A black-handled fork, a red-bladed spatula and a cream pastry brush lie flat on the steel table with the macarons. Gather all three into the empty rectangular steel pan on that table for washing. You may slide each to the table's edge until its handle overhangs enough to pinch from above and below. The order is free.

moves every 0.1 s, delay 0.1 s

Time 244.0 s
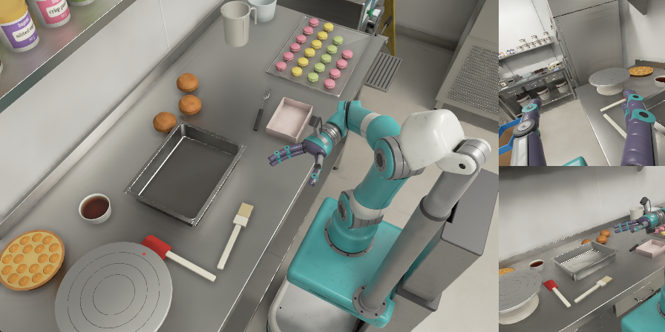C554 R527711399431507428431524568106t500437622i510562623m490562623e578677383

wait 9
Rt500501500i500499500m500499500
R498503500500498499500t500509500i500491500m500491500
R496507501501496498500t500512500i500488500m500488500
R493512501502493496500t500511499i500489499m500489499
R490517501503490494500t500508499i500490499m500490499
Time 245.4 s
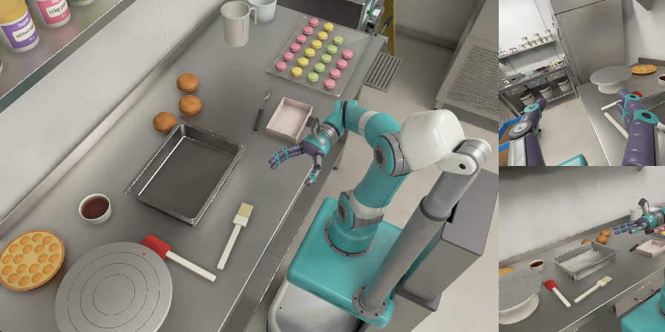C554 R525714399436510424428525564088t500448623i510550623m490550623e578676387

R486522501505489492500t500506500i500489496m500489496
R482526501508488492500t500506500i500488492m500488492
R480529501512488491500t500506498i500486487m500486487
R478530500515489491500t500507495i500489489m500489489
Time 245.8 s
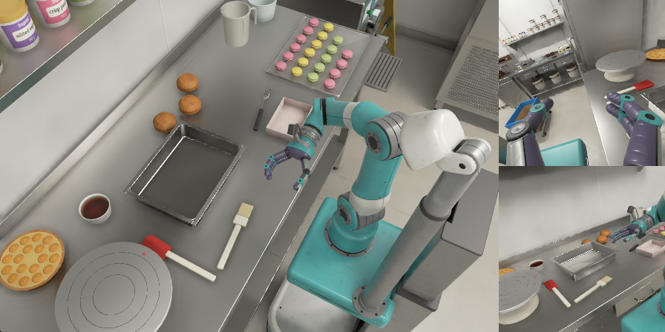C554 R519725399452525416420528554064t500456622i510534615m490534615e574676399

R477530500517490492500t500508492i500490494m500490494
R478530500518490493500t500510489i500491498m500491498
R478531500520491494500t500511490i500495499m500495499
R478531500521492495500t500508494i500496500m500496500
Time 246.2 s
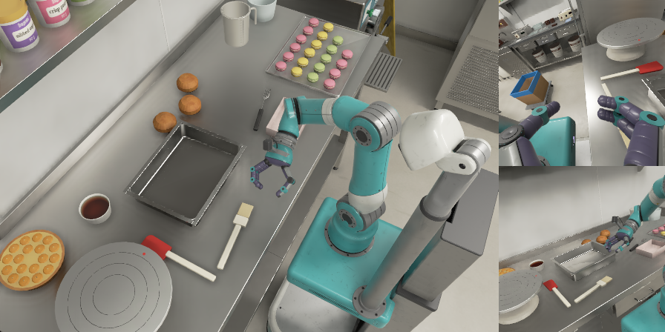C554 R510738399469550419415524547041t500468611i510523609m490523609e567676404

R478531499522492496500t500506498i500498500m500498500
R478531499522492498500t500505500
R478531499522493499500t500505500
R479530498521493500500t500504500
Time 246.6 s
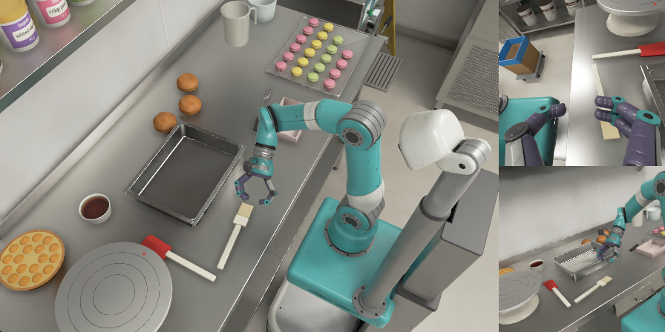C554 R501752398480573434411514543032t500475608i510522609m490522609e560678405

R480529497519493501500
R482529496517494502500
R486525495513496503500
R491521495510497502500
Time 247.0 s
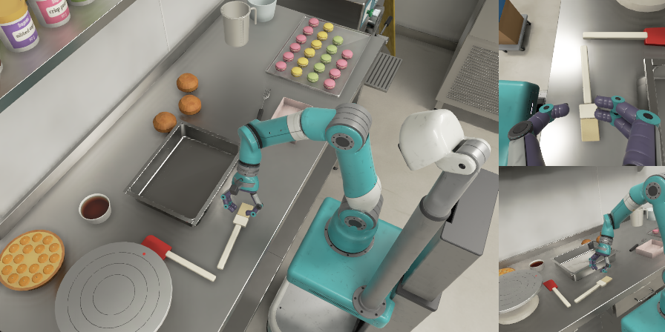C554 R493764397484586451407503537029t500478608i510522609m490522609e554679404

R496516496506498501500
R498512498
R499506499
hold
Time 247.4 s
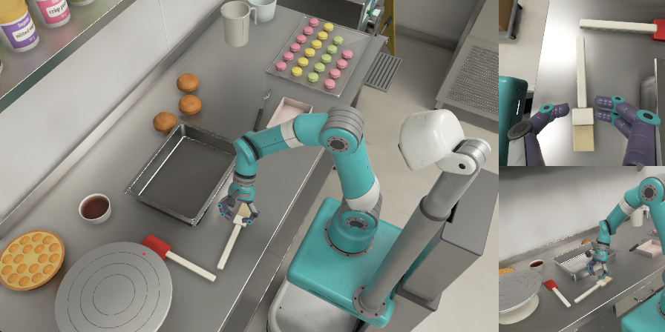C554 R492769396484588456406500535029t500478608i510522609m490522609e551680404

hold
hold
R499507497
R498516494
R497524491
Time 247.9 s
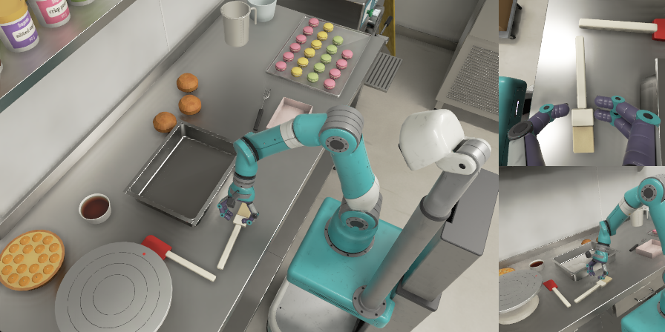C554 R492771395484588456406500535029t500478608i510522609m490522609e549681404

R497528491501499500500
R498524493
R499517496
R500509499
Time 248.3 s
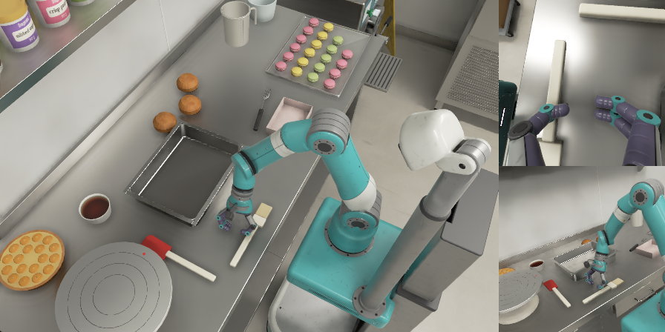C554 R491781392485589456406500534029t500478608i510522609m490522609e543684405

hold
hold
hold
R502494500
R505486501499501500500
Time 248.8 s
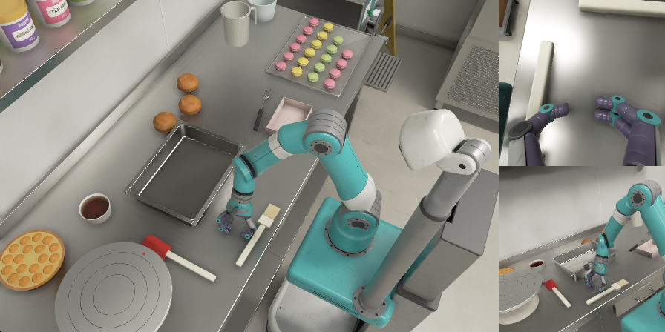C554 R491782391484589456406500534029t500478608i510522609m490521608e543683404

R514479501499503500500
R525476502500506500500
R532476502500511500500
R534480501500514500500
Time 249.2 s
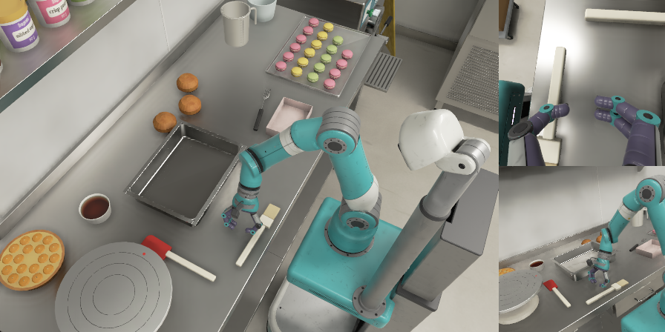C554 R498774392481588457408499540029t500478608i510522609m490522609e557678401

R527489499500511499500
R517498498
R508502499
hold
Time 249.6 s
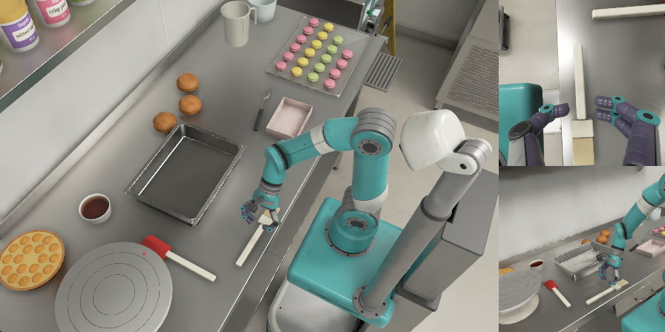C554 R507770392476588460414500551029t500478608i510522609m490522609e567676398

hold
hold
R498507499
R497515497500499500500
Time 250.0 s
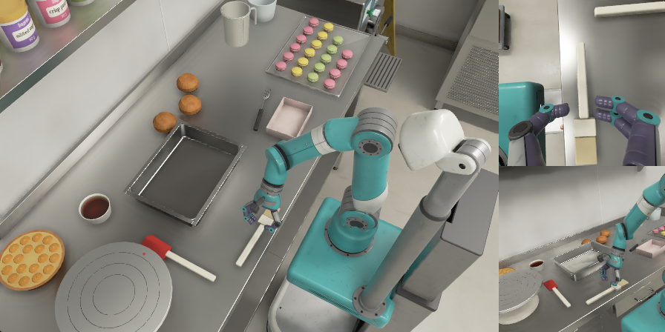C554 R507771392476588460414500551029t500478608i510522609m490522609e566676399

R496522495
R495526494500498500500
R497523494
R498516497
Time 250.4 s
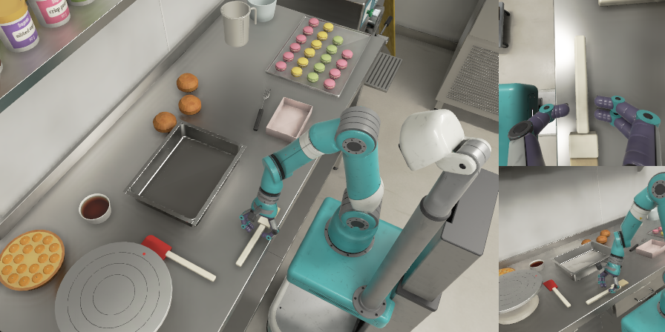C554 R506781389478588459413501549029t500478608i510522609m490522609e557678401

R500508499
hold
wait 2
Rt500504500i500495500m500496502
Rm500496501
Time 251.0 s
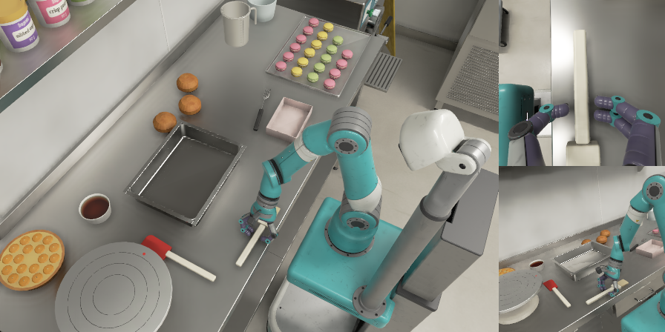C554 R506782389477588459413500549029t500478608i510521609m490521608e555679402

Ri500495500
Rt500503500i500495500m500496501
Rt500503500i500495500
Rt500503500i500495500m500496502
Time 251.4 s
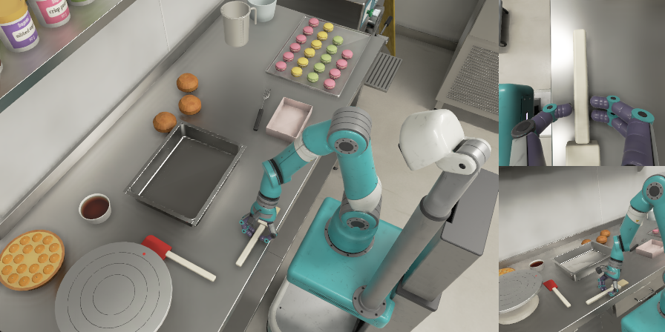C554 R506783389477589460413500549019t500482609i510515609m490516608e555679402

Rt500503500i500495500m500497502
Rt500499500i500500499m500497502
Ri500501499m500496501
Rt500505496i500495497m500498499
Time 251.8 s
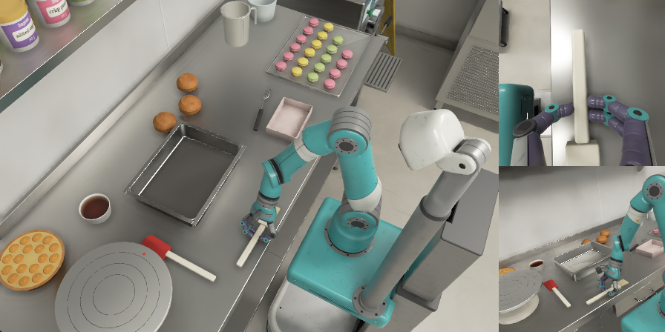C554 R506782389477589460413500549016t500483609i510513609m490513608e555679402

Rt500512493i500490495m500494497
Rt500515491i500488494m500491496
R499497501
R497490503i500487494m500491496
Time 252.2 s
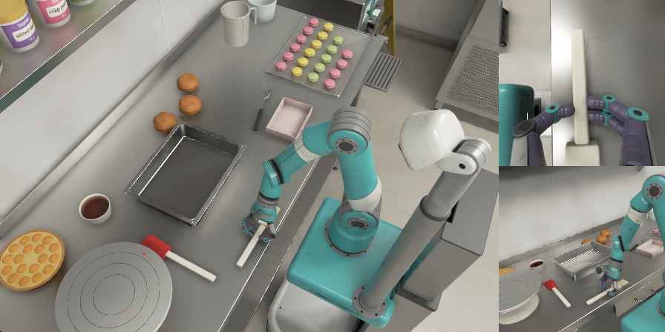C554 R506782389477588459413500549013t500485608i510512609m490512608e555679402

R491483508t500512493i500488494m500492496
R484479515t500509495i500490496m500494497
R476477523
R470476530
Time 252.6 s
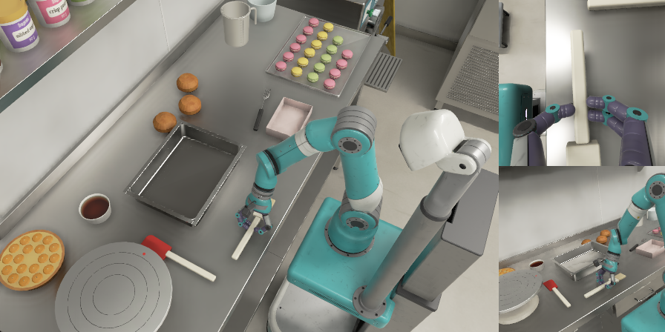C554 R499774395477588459413500549013t500485608i510512609m490512608e557678402

R466477535500501500500i500490495
R465479537500503500500t500510494i500490494m500493496
R465481537500506501500t500512493i500489493m500492496
R465484538500510501500t500513492i500488492m500491495
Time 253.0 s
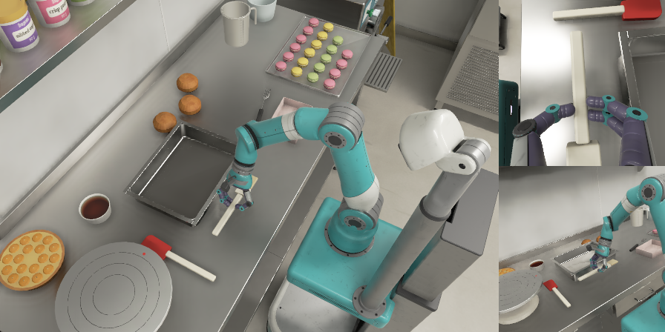C554 R485765410476588460415501552013t500485608i510512609m490512608e550681408

R465488539500512501500i500487492
R464491540501513500500
R463494540501514500500
R463496539501514501500
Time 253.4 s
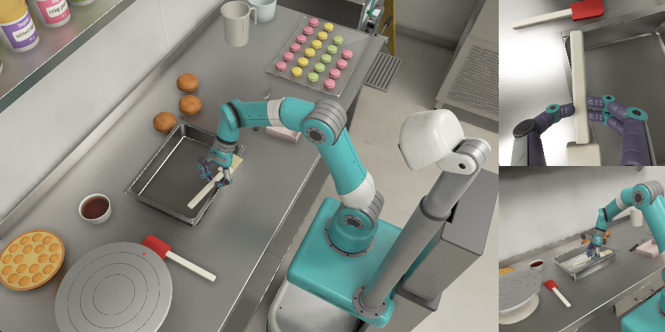C554 R470761426470589465425501567013t500485608i510512609m490512608e541687416

R462499539500514501500
R461501538500513501500
R462504536500512501500
R466505532501510501500
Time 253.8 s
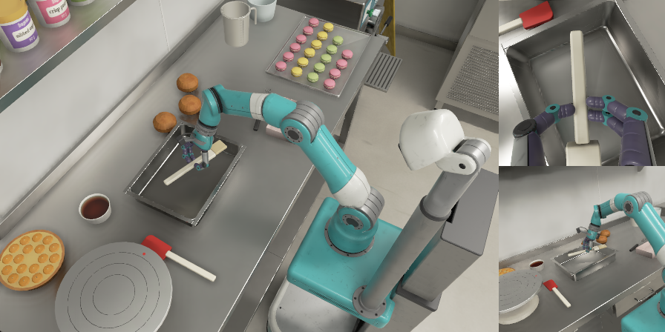C554 R455761442464589471439501579013t500485608i510512609m490512608e530699424

R473506524501507501500
R481507516
R489506509
Rt500512494i500488493
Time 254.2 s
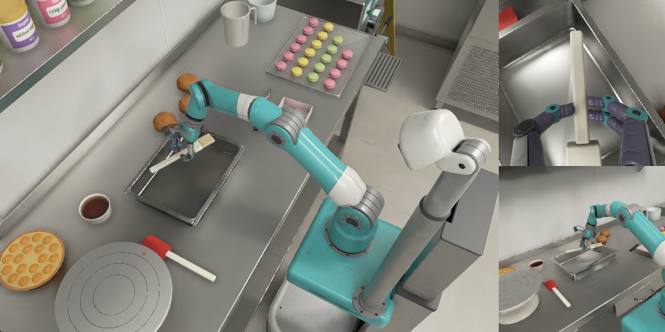C554 R446764450462589473443501582013t500485608i510512609m490512608e523709429

Rt500509496i500490494m500494497
hold
Rt500509495
R499503500
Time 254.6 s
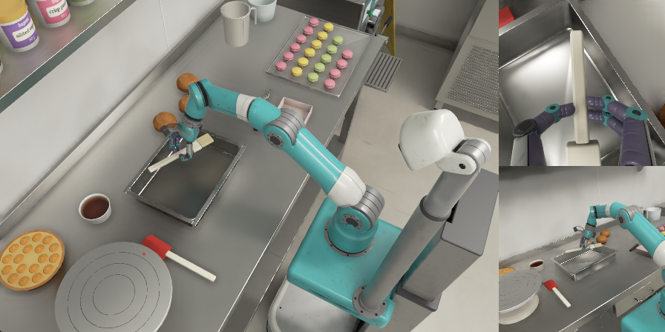C554 R446764450462588474443500582013t500485608i510512609m490512608e523709429

R499509500500501500500
R498518501500502500500
R498527501500502500500
R498530501
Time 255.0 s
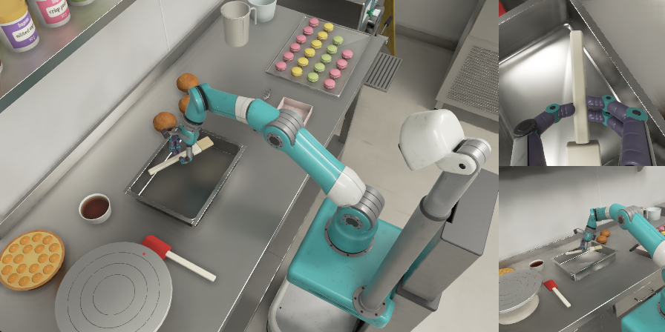C554 R445771450461588474445500584013t500485608i510512609m490512608e522711430

R499527500
R499521500
R500516500
R500510501t500505498i500495497m500497498
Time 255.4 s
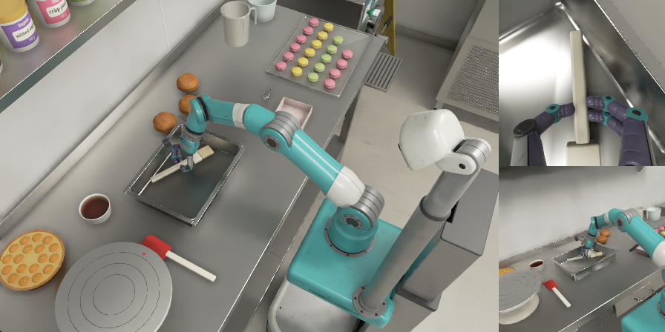C554 R445780450461588474445500584013t500485608i510512609m490512608e521714431

Rt500501500i500499500m500499500
Rt500498500i500501500m500501500
Rt500497500i500503500m500503500
Rt500496500i500505500m500504500
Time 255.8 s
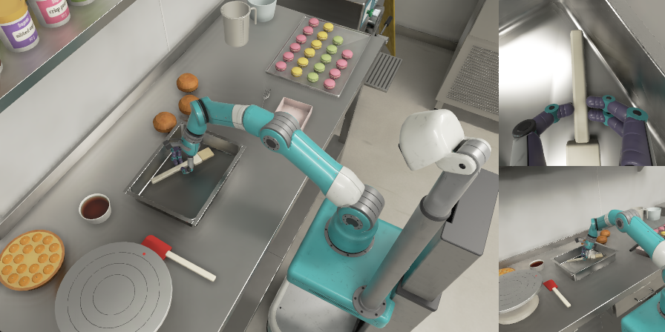C554 R445781451461588474445500584016t500482609i510513609m490514609e521714431

Rt500496499i500507500m500505500
Rt500498499i500505500
hold
hold
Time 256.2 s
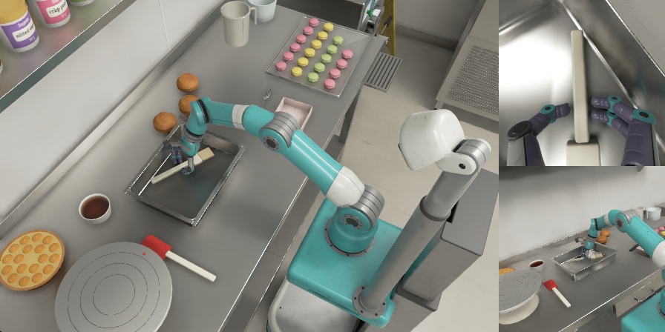C554 R445781451461588474445500584025t500479608i510519609m490519609e521714431

Rm500501501
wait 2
R501493497
R502484492m500501501
R505476481500501500500m500501500
R508473470500503500500t500499501i500502500m500502500
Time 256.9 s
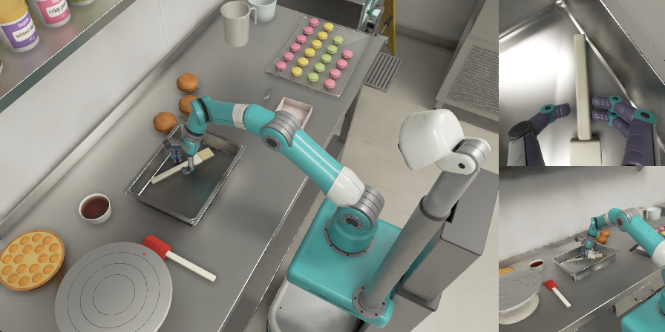C554 R445777448461588475445500584025t500479608i510519609m490519609e522709428

R511473460500508500500
R513474453500513500500t500499500
R513478450500518500500
R512483451499520500500
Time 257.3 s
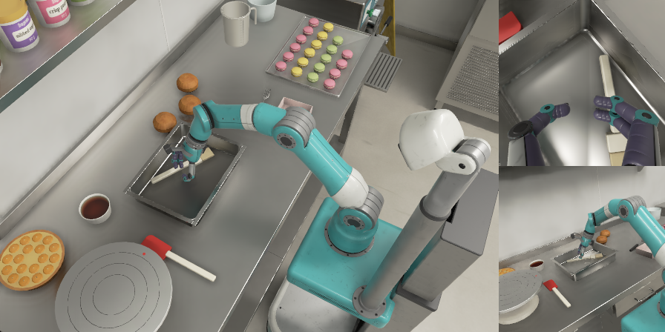C554 R450766431457588481458499591028t500478608i510521609m490521609e532692414

R511488455499519500500
R509491459499518499500
R508494462500516499500
R507496465500515499500
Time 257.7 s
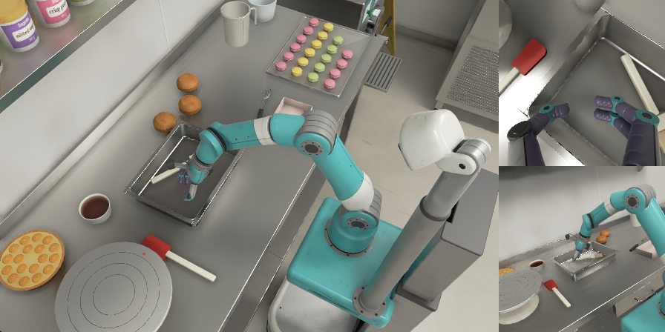C554 R454761413453588492484500599028t500478608i510521609m490521609e540685403

R506498467499514500500
R506499468499514500500
R506501469500513500500
R505502469500513500500
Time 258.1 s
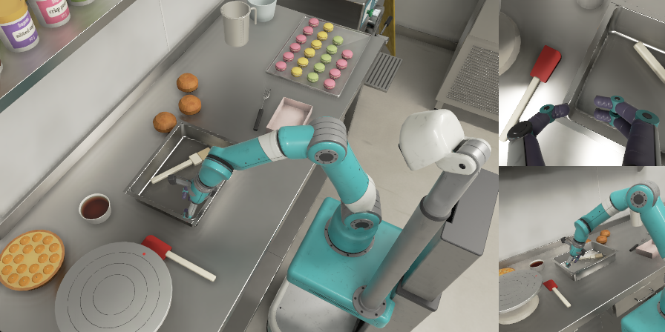C554 R457761400453588502503500600028t500478608i510521609m490521609e544683396

R505504468499514500500
R505505467499514499500
R506507464499515499500
R506509461500517500500
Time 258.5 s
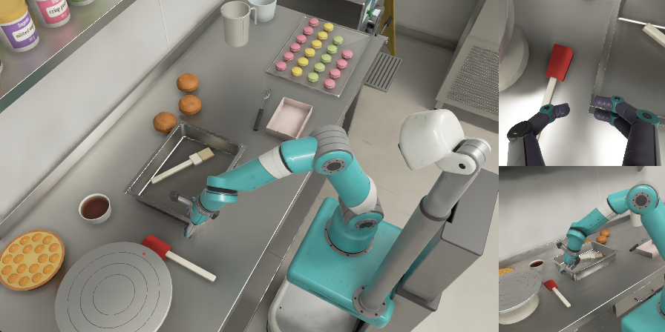C554 R459762387454588511522500597028t500478608i510521609m490521609e543683389

R505512459500517500500
R503514460500516500500
R501514470499512500500
R498513481499508500500
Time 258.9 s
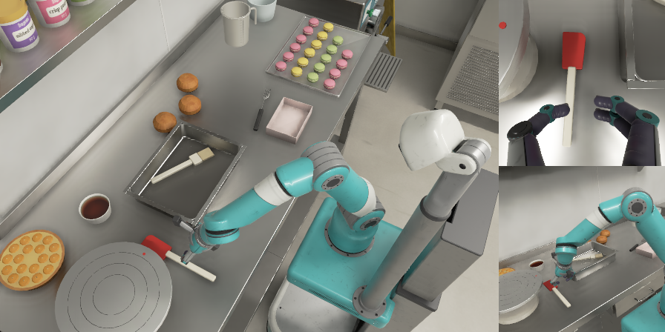C554 R461767370458588521544499590028t500478608i510521609m490521609e538687380

R498508492
hold
hold
hold
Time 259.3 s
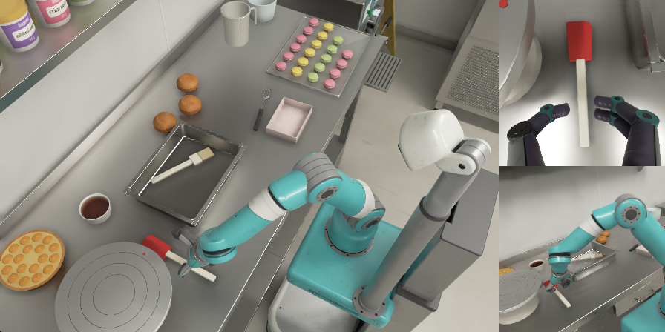C554 R461770367459588523548500588028t500478608i510521609m490521609e537689378

R496504503
R491509506
R486515510
R482519511
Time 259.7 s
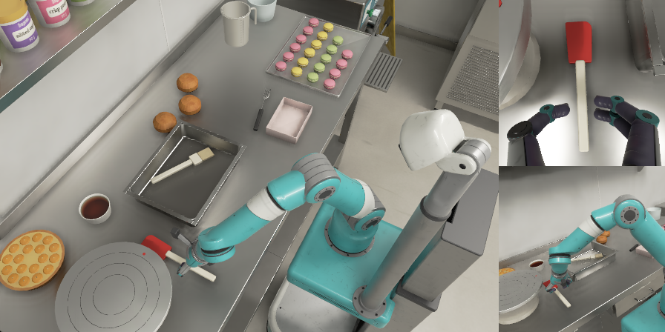C554 R458773369459589522548500588028t500478608i510521609m490521609e533691378

R480520511
R481519509500499501500
R487515507
R493511504
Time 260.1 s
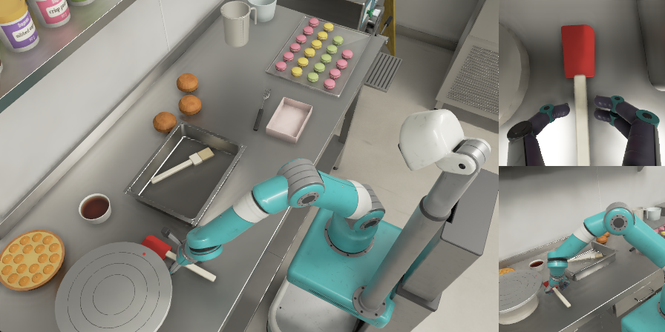C554 R451781373459588522548500588028t500478608i510521609m490521609e526697379

R497505502
R499502501
Rm500501501
hold
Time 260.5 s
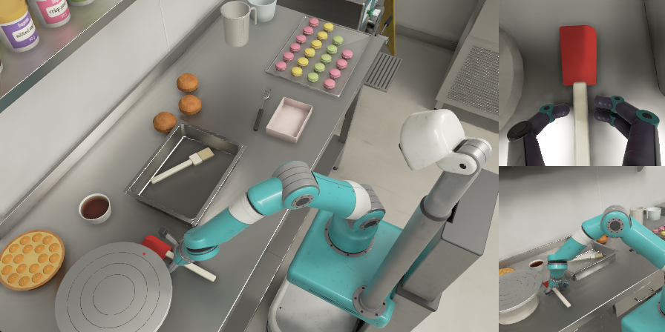C554 R449782374459588522548500588028t500478608i510521609m490520608e526697379

Rt500505500i500495500m500497501
Rm500496501
Ri500495500
Rt500503500i500495500m500496501
Ri500495500m500496501
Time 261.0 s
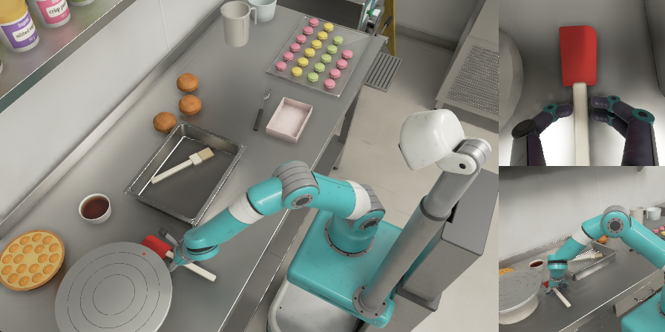C554 R449782374459588522548500588019t500483608i510516609m490517608e526697379

Rt500503500i500495500m500496501
Rt500503500i500495500m500496501
Rt500501498i500498498m500499500
Rt500507495i500494496m500496498
Rt500512492i500490494m500492496
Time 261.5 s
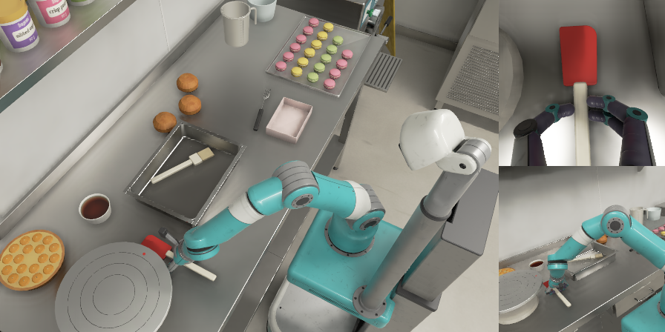C554 R449782374459588522548500588014t500484608i510512609m490513608e526697379

R500500500t500513492i500489494m500491496
R502493500t500513493i500487494m500490496
R504485502t500512493i500488494m500491496
R510475506500497500500t500509495i500490495m500493497
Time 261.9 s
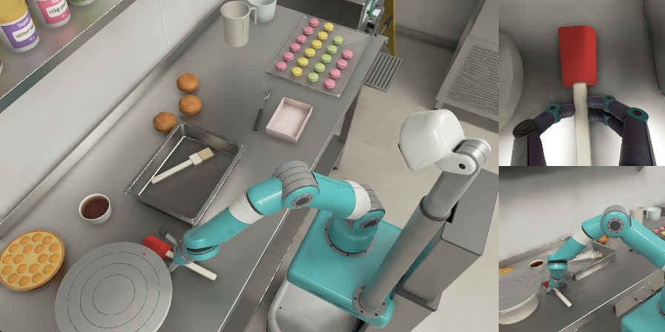C554 R450781374459588522548500588013t500485608i510512610m490513608e527696379

R516470512500493500500
R519468518500487500500t500511494i500489494m500492496
R520470522500483500500t500512493i500488493m500491495
R516476524500481499500t500513492i500487493m500490495
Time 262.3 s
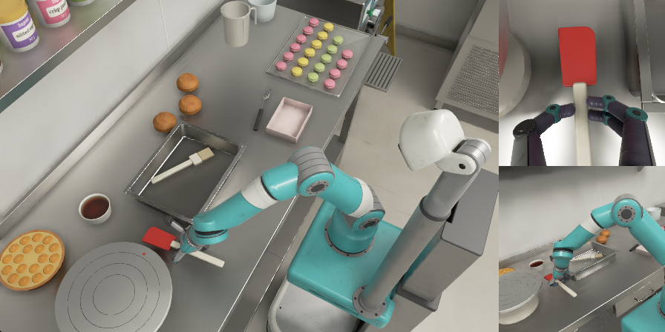C554 R456769379456588516535500594013t500485608i510512610m490513608e539686386

R511483523500481499500
R506488522501483500500
R505491522501485500500i500487492
R503493522500486500500
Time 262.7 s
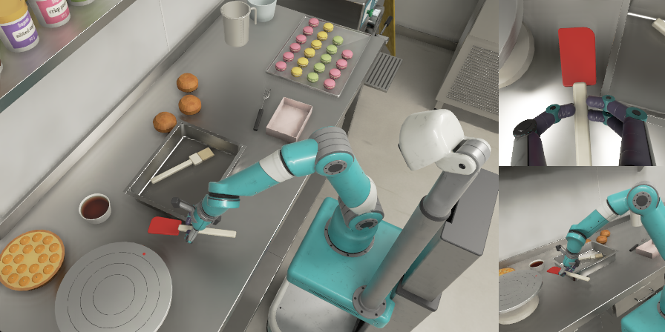C554 R460762388453588505511500599013t500485608i510512610m490512608e546682393

R501495522500487500500
R500496522500487500500
R500497523501487500500
R499498526501487499500
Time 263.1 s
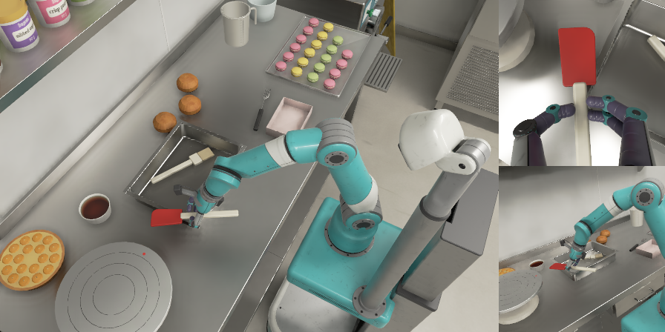C554 R461760397453588496492500600013t500485608i510512610m490512608e547681397

R498500528500486499500
R496501530500485500500
R496502532500484501500
R496502536500483500500
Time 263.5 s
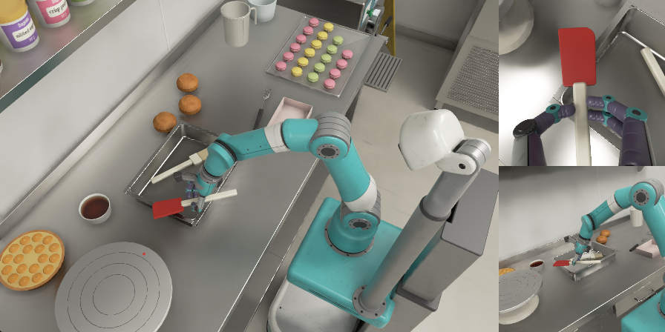C554 R460760409455588487472500596013t500485608i510512610m490512608e543683404

R496503540501482500500
R496505542501482500500
R497506540500484501500
R498507531500489500500
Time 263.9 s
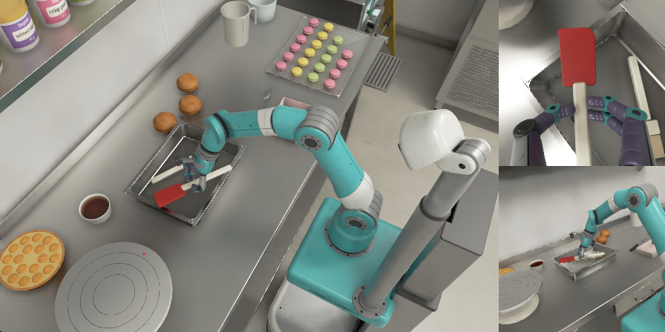C554 R458762425460588476449500586013t500485608i510512610m490512608e536689414

R499508520501494500500
R499505509
R500502503
hold
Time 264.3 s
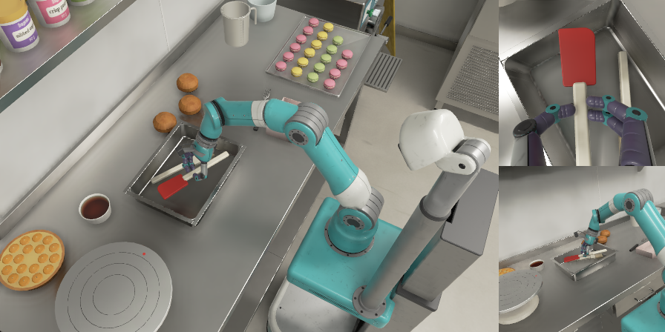C554 R458764432462588473442500582013t500485608i510512610m490512608e534692418

hold
R500506501
R500513501
R500523501499501500500
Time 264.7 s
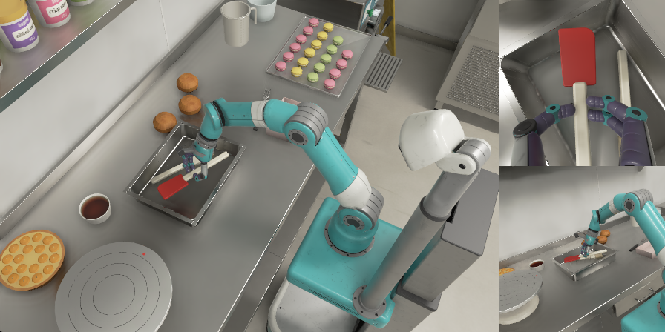C554 R458767432462588473443500582013t500485608i510512610m490512608e534693418

R500529501
R500528501500501500500
R500524501t500512494i500488493
R500518500t500512493i500487492m500490494
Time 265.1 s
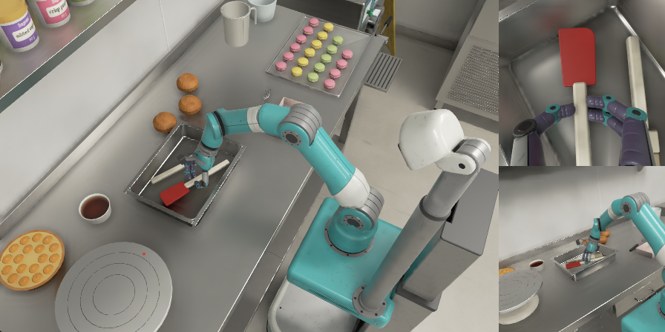C554 R458778433461588473444500583013t500485608i510512610m490512608e530696420

R500513500t500508496i500491495m500493497
R500506500t500503499i500497499m500498499
Rt500499500i500501500m500501500
Rt500498500i500502500m500502500
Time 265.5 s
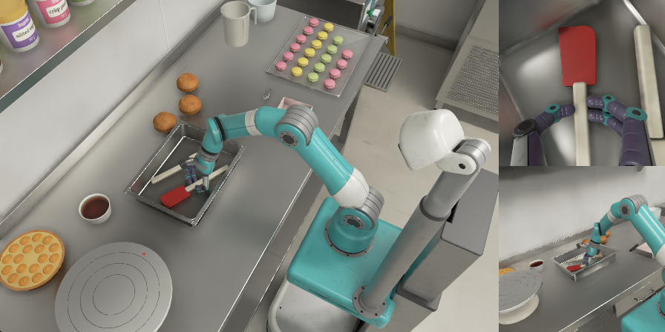C554 R458781433461588474444500583015t500484609i510512610m490514609e529697421

Rt500497499i500504500m500503500
Rt500496500i500505500m500504500
Rt500496500i500506500m500505500
Rt500498500
Ri500503499
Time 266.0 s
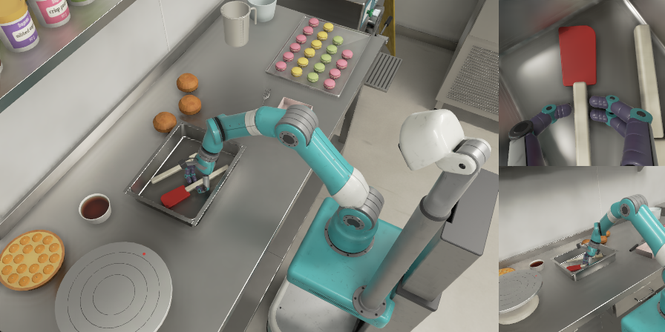C554 R458781433461588474444500583024t500480608i510518610m490518609e529697421

Ri500501499
hold
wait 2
R501493501
R502485503
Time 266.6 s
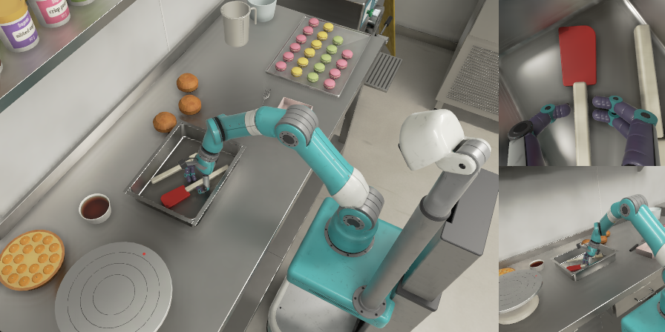C554 R458780433461588473444500583025t500479608i510519609m490519609e530697421

R507475510500502500500
R511470517500506500500
R516468523501516499500
R518469524501527498500
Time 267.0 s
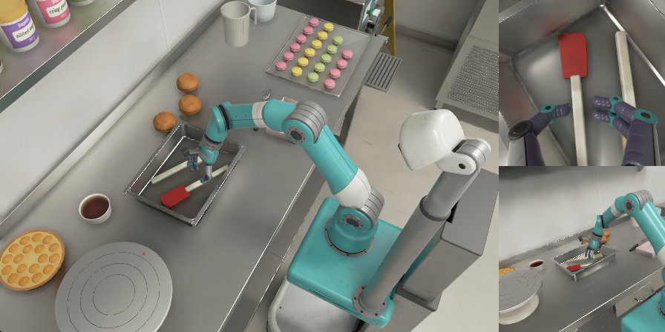C554 R462769439459589478453500588025t500479608i510519609m490519609e536692420

R519470524501532498500
R519472523500532497500
R517475522500529497500
R515479520500525498500
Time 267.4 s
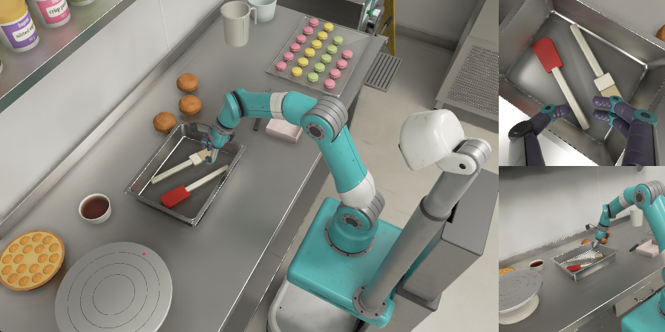C554 R470757449457590497495501600025t500479608i510519609m490519609e546685416

R512483516501517499500
R509486512501510499500
R505492507
hold
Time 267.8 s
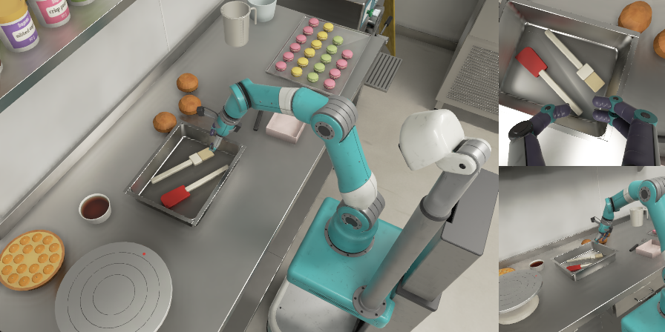C554 R474752455458590506513500599025t500479608i510519609m490519609e549683415

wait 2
Rt500499502i500502502m500502502
Rt500490510i500511510m500510510
Rt500474515i500526515m500526515
Rt500464511i500536511m500536511
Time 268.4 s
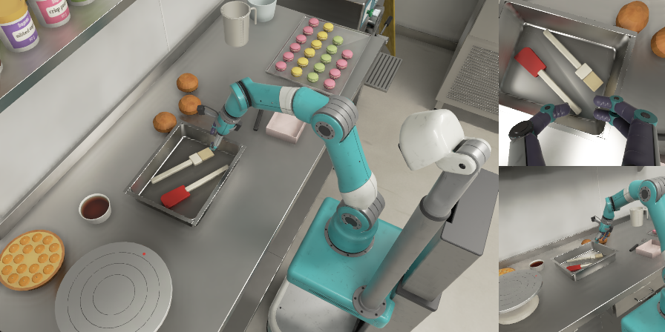C554 R474752455458591506512500599038t500473615i510526616m490526616e549683415

Rt500469504i500531504m500532504
Rt500481499
hold
hold
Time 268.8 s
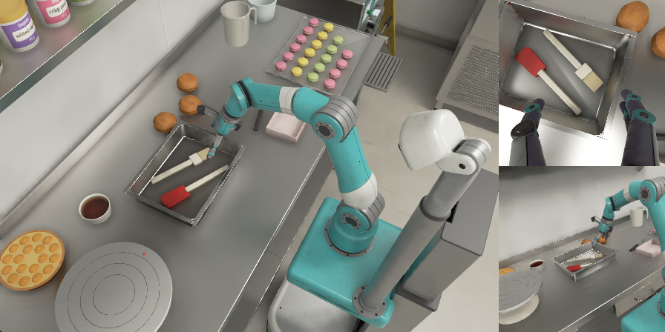C554 R474752455458591506512500599106t500437622i510562623m490563623e549683415

hold
R503500505500501500500t500509500i500492500m500491500
R507501510500502500500t500512500i500488500m500488500
R512502517499505499500t500511500i500489500m500489500
R516503522499510499500t500509499i500490499m500490499
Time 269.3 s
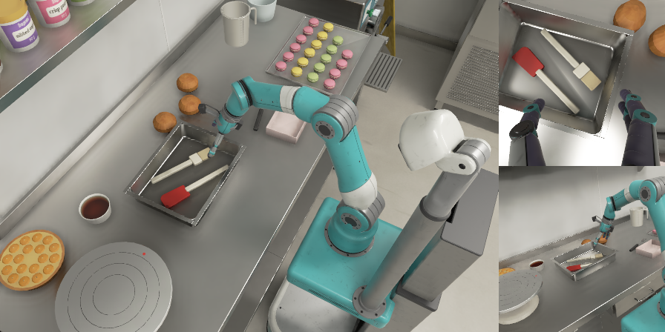C554 R475752457458591506514500599092t500446623i510553624m490553624e550683416

R519505526500518499500t500507500i500490500m500489500
R520506528500524498500t500506500i500489500m500489500
R520507527500528498500t500506500i500489500m500488500
R518507526499528498500t500506500i500489500m500488500
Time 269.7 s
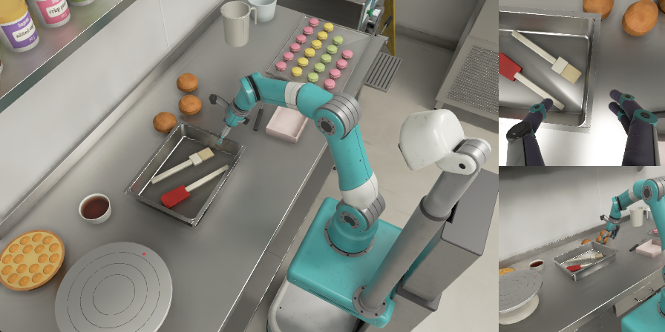C554 R483754468463592516540501591071t500455622i510541624m490541623e551683418

R517506524499529498500t500507500i500489500m500488500
R517506524499529497500t500508500i500488500m500488500
R517507525499529498500t500509500i500488500m500489500
R517508525499529498500t500508500i500494500m500495500
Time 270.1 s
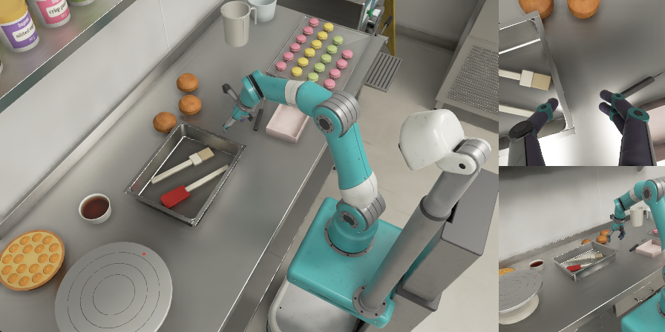C554 R491757479475593527574500568049t500463622i510527624m490526623e550685421

R517507525499529498500t500511500i500495500m500495500
R517507525499529499500t500512500
R518507525499529499500t500506499i500493499m500493499
R518507526498529499500t500503500i500499500m500499500
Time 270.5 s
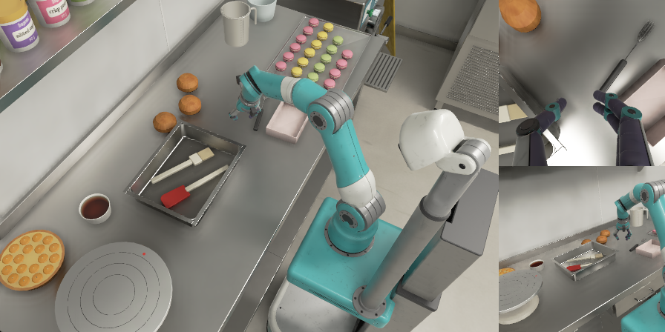C554 R498760490489594533595500532031t500476623i510521624m490520623e547688426

R517507525498529499500t500502500
R517508525498528500500i500502500
R516509523499524500500t500502500
R515510522499520500500
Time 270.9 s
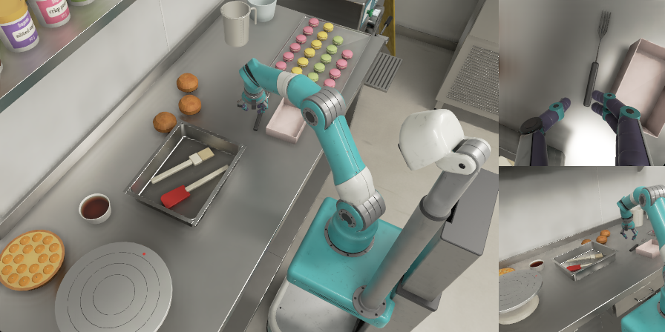C554 R506763500502595531600500492027t500478622i510520623m490520623e545694434

R511510517500513500500
R507509511500506500500
R503506505
hold
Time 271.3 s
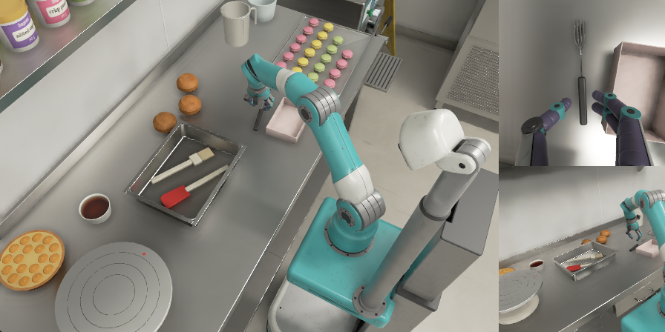C554 R510767506507595529597500476027t500479622i510520623m490520623e544698438

hold
hold
R500506502
R501514504
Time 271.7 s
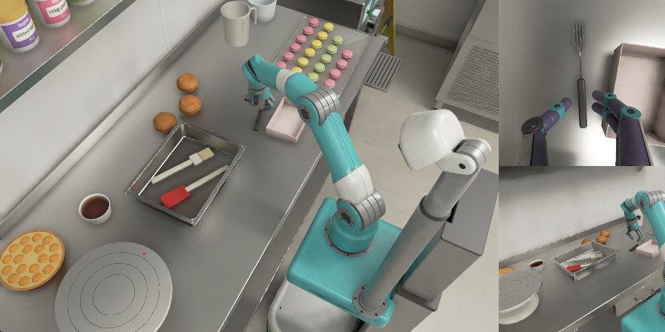C554 R510768507507595530597500476027t500479622i510520623m490520623e544698438

R502523506
R502526506
R501523505
R501516502
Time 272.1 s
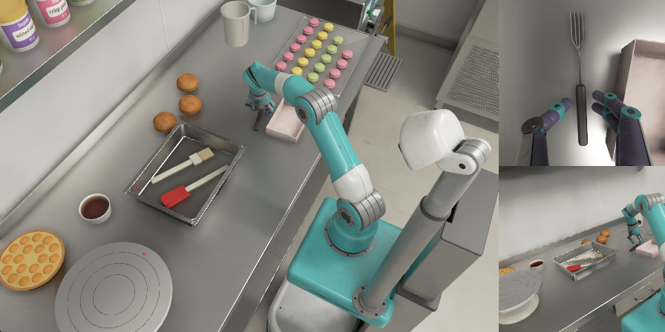C554 R511778509507595529597500476027t500479622i510520623m490520623e543702442

R501508501
R500503500
hold
Rm500502501
Ri500499500m500501501
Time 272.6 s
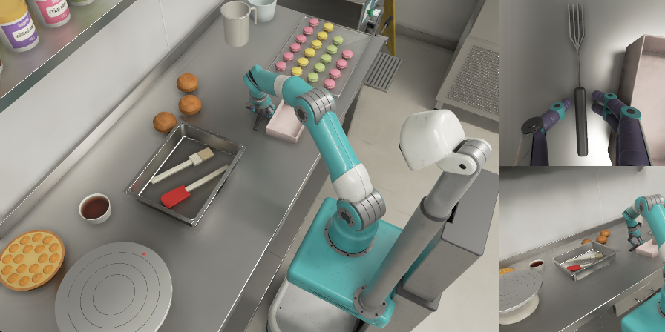C554 R511779509507595530597500476026t500479622i510520623m490519623e542702442

Rt500505499i500496499m500497500
R500501500t500511497i500491498m500493499
Rt500518493i500486495m500487496
Rt500521489i500483493m500482493
Rt500515493i500486495m500487495
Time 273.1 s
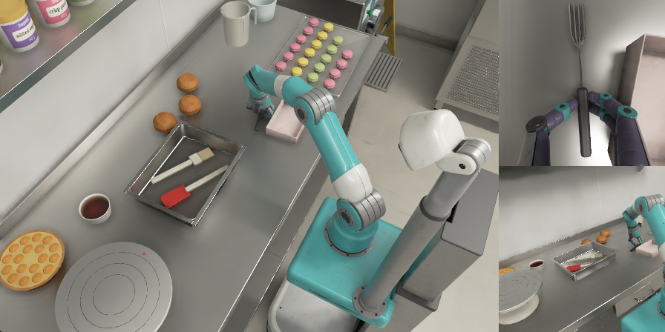C554 R511780509507595529597500476011t500489619i510514621m490514621e542702442

R499499500m500487496
R497493498t500514494
R495485495500499500500
R489478487500494500500
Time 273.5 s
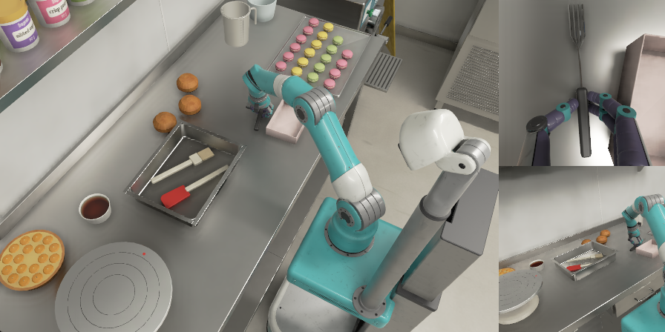C554 R510777508507595530597500477011t500488620i510513622m490513622e542701441

R482476479500488500500
R477477474500480500500t500516492i500486494m500486494
R476480472500474500500
R477484473500471500500t500518491i500484494m500485494
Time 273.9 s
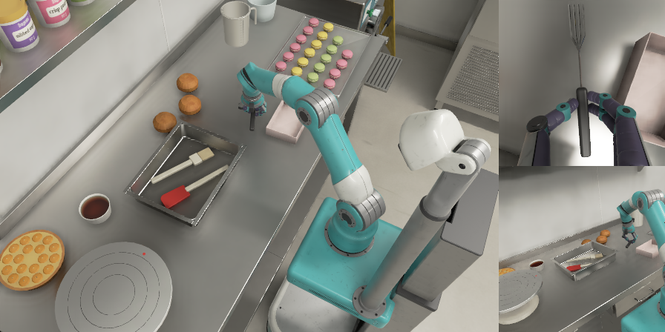C554 R501768498499595531600500503010t500488620i510513622m490513622e543694433

R479487476500470500500i500483493m500484493
R480489477499470500500
R481490476499470500500t500519491
R480492475499470500500
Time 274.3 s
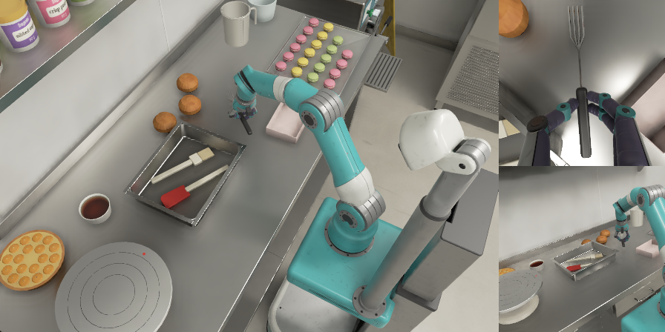C554 R493763488487595528590499544010t500489620i510513622m490513622e544690427

R479493474499470501500
R479494474499470501500
R479495474500471500500
R478496474500471500500
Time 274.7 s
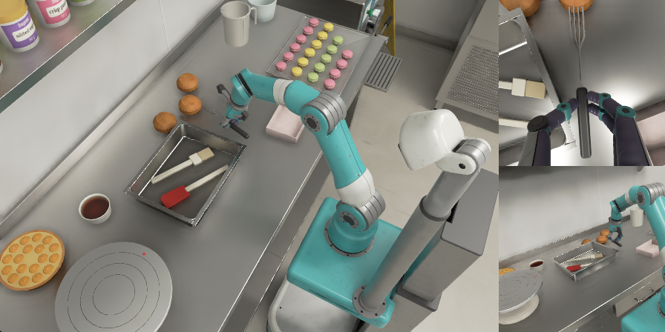C554 R484760477476595520563500577010t500489620i510513622m490513622e544688423

R477497473499470500500
R478498473499470500500
R477498473500470501500
R477498473500470501500
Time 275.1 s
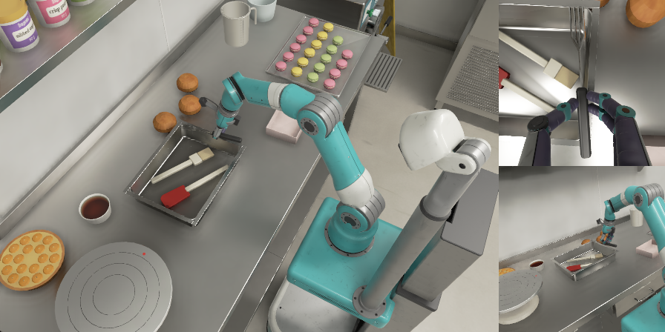C554 R474759465471595508526500597010t500489620i510513622m490513622e541689422

R477499472499470500500
R476500473499470500500
R475501473499470501500
R475502472500472501500
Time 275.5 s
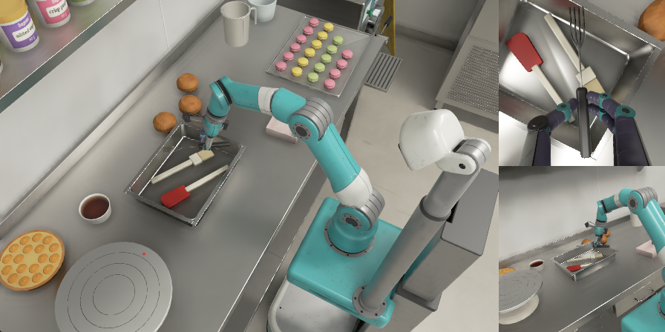C554 R464759454470595494483500599010t500489620i510513622m490513622e535693421

R476503473500476500500
R481504478500483500500
R486505484499489500500
R493504492
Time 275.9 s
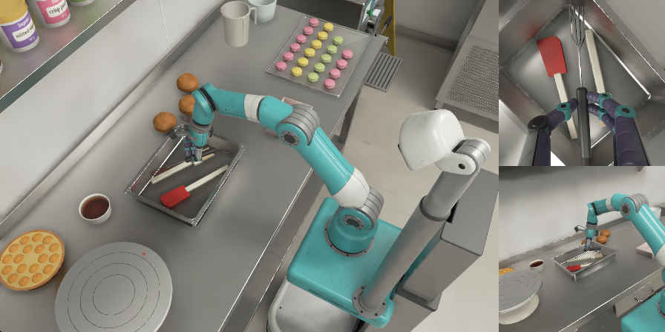C554 R456761444473595487457500590010t500489620i510513622m490513622e529697421

hold
R500500500500500501500
hold
hold
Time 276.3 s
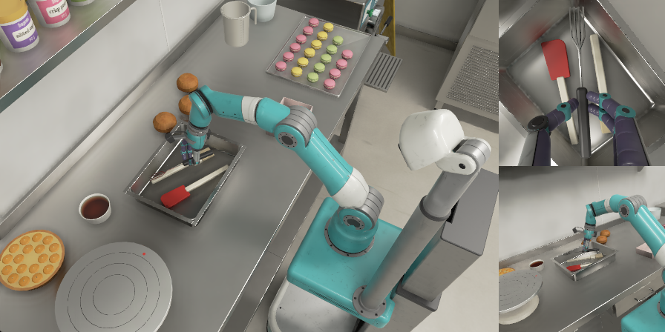C554 R455761443472595486456500590010t500489620i510513622m490513622e529698420

R500506500
R499514500500501500500
R499523499
R498528499500501500500
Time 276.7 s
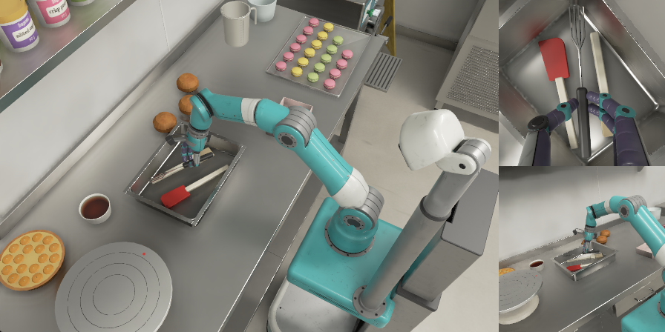C554 R455766443472595486457500590010t500489620i510513622m490513622e528699421

R499528499500501500500
R499525500
R500518500
R500512500t500514493i500487495m500488495
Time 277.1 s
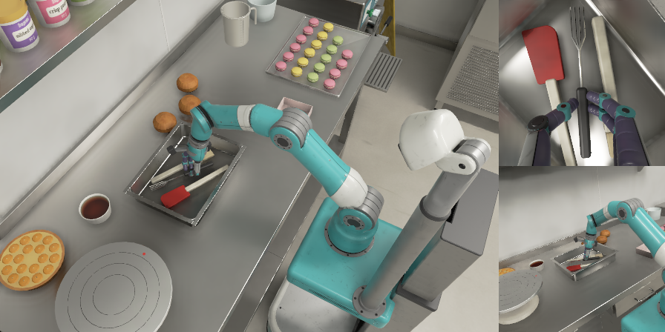C554 R455777443472595486458501591010t500489620i510513622m490513622e526701422

R500506500t500505498i500495499m500496499
Rt500499500i500501500m500501500
R500500500t500498500i500502500m500502500
Rt500497500i500503500m500503500
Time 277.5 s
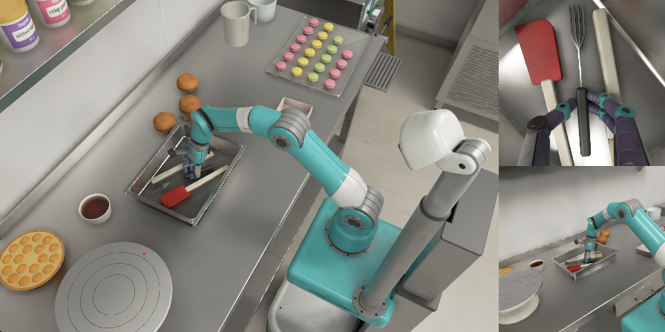C554 R455778443472595487458500591014t500486621i510515623m490515623e525702422

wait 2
Rt500497501i500502500m500501500
Rt500497501i500502500m500502500
Rt500497501
hold
Rt500498500i500501500
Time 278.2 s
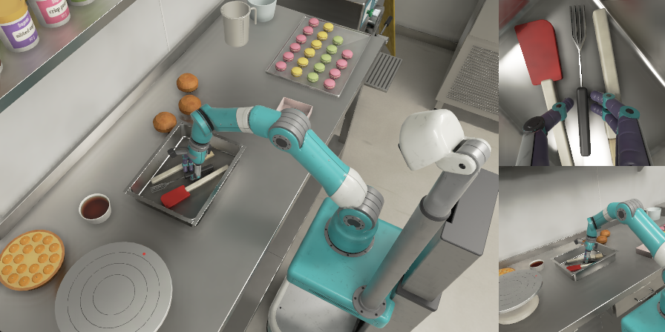C554 R455778443472595487458500591024t500481622i510519623m490519623e525702422

hold
R500499500t500499500
R500492501
R501483503t500495500i500505500m500505500
R504471504500501501500t500487500i500513500m500513500
R507462504499503502500
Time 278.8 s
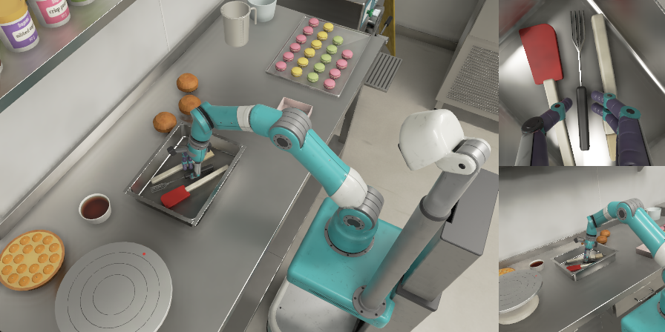C554 R455773444472595487458500591029t500478622i510521623m490521623e527699421

R512456500497507505500i500508500m500508500
R518456494496510509500
R522458489496513512500
R523460486496514513500
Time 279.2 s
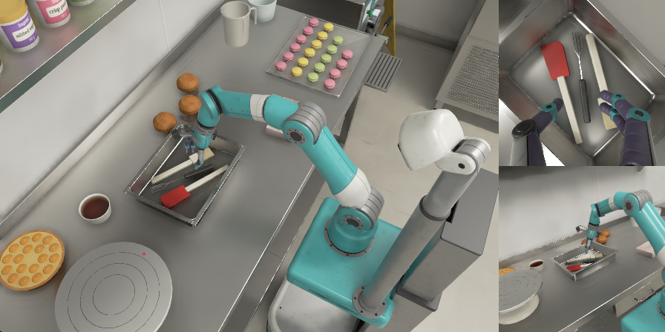C554 R460756443461591487468500595049t500468622i510531623m490531623e540688416

R521465486496513512500
R519470489497511510500
R516477492498507506500
R512483495499503503500
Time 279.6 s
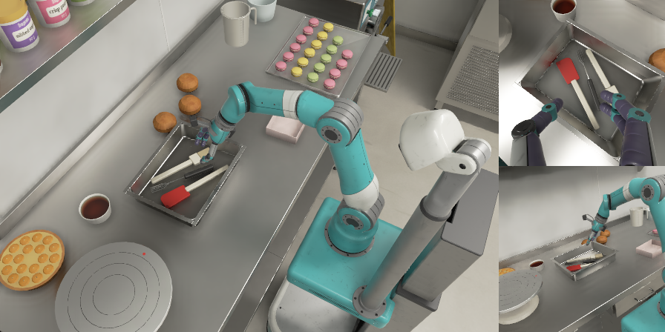C554 R469742438445583491485500599049t500467622i510531623m490531623e556679408

R506491497
R502497499
hold
hold
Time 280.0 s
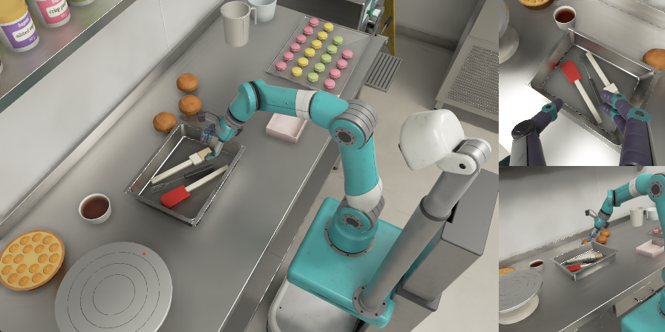C554 R471738437443582492487501599049t500467622i510531623m490531623e558678407

hold
hold
hold
hold
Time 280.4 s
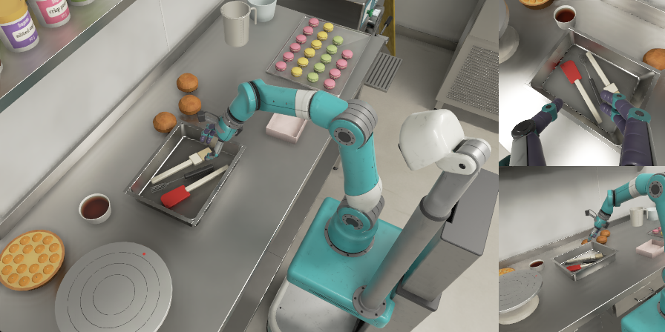C554 R471738437443582492486501599049t500467622i510531623m490531623e558678407

hold
hold
hold
hold
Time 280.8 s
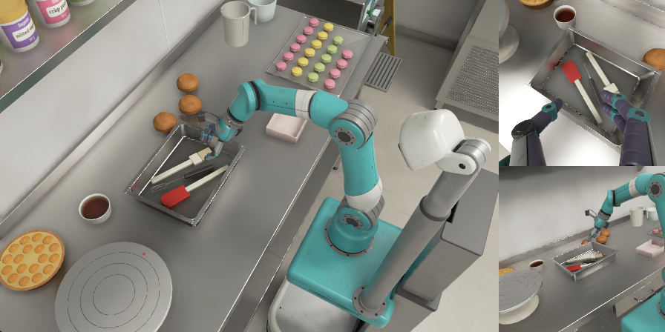C554 R471738437443582492486501599049t500467622i510531623m490531623e558678407

done
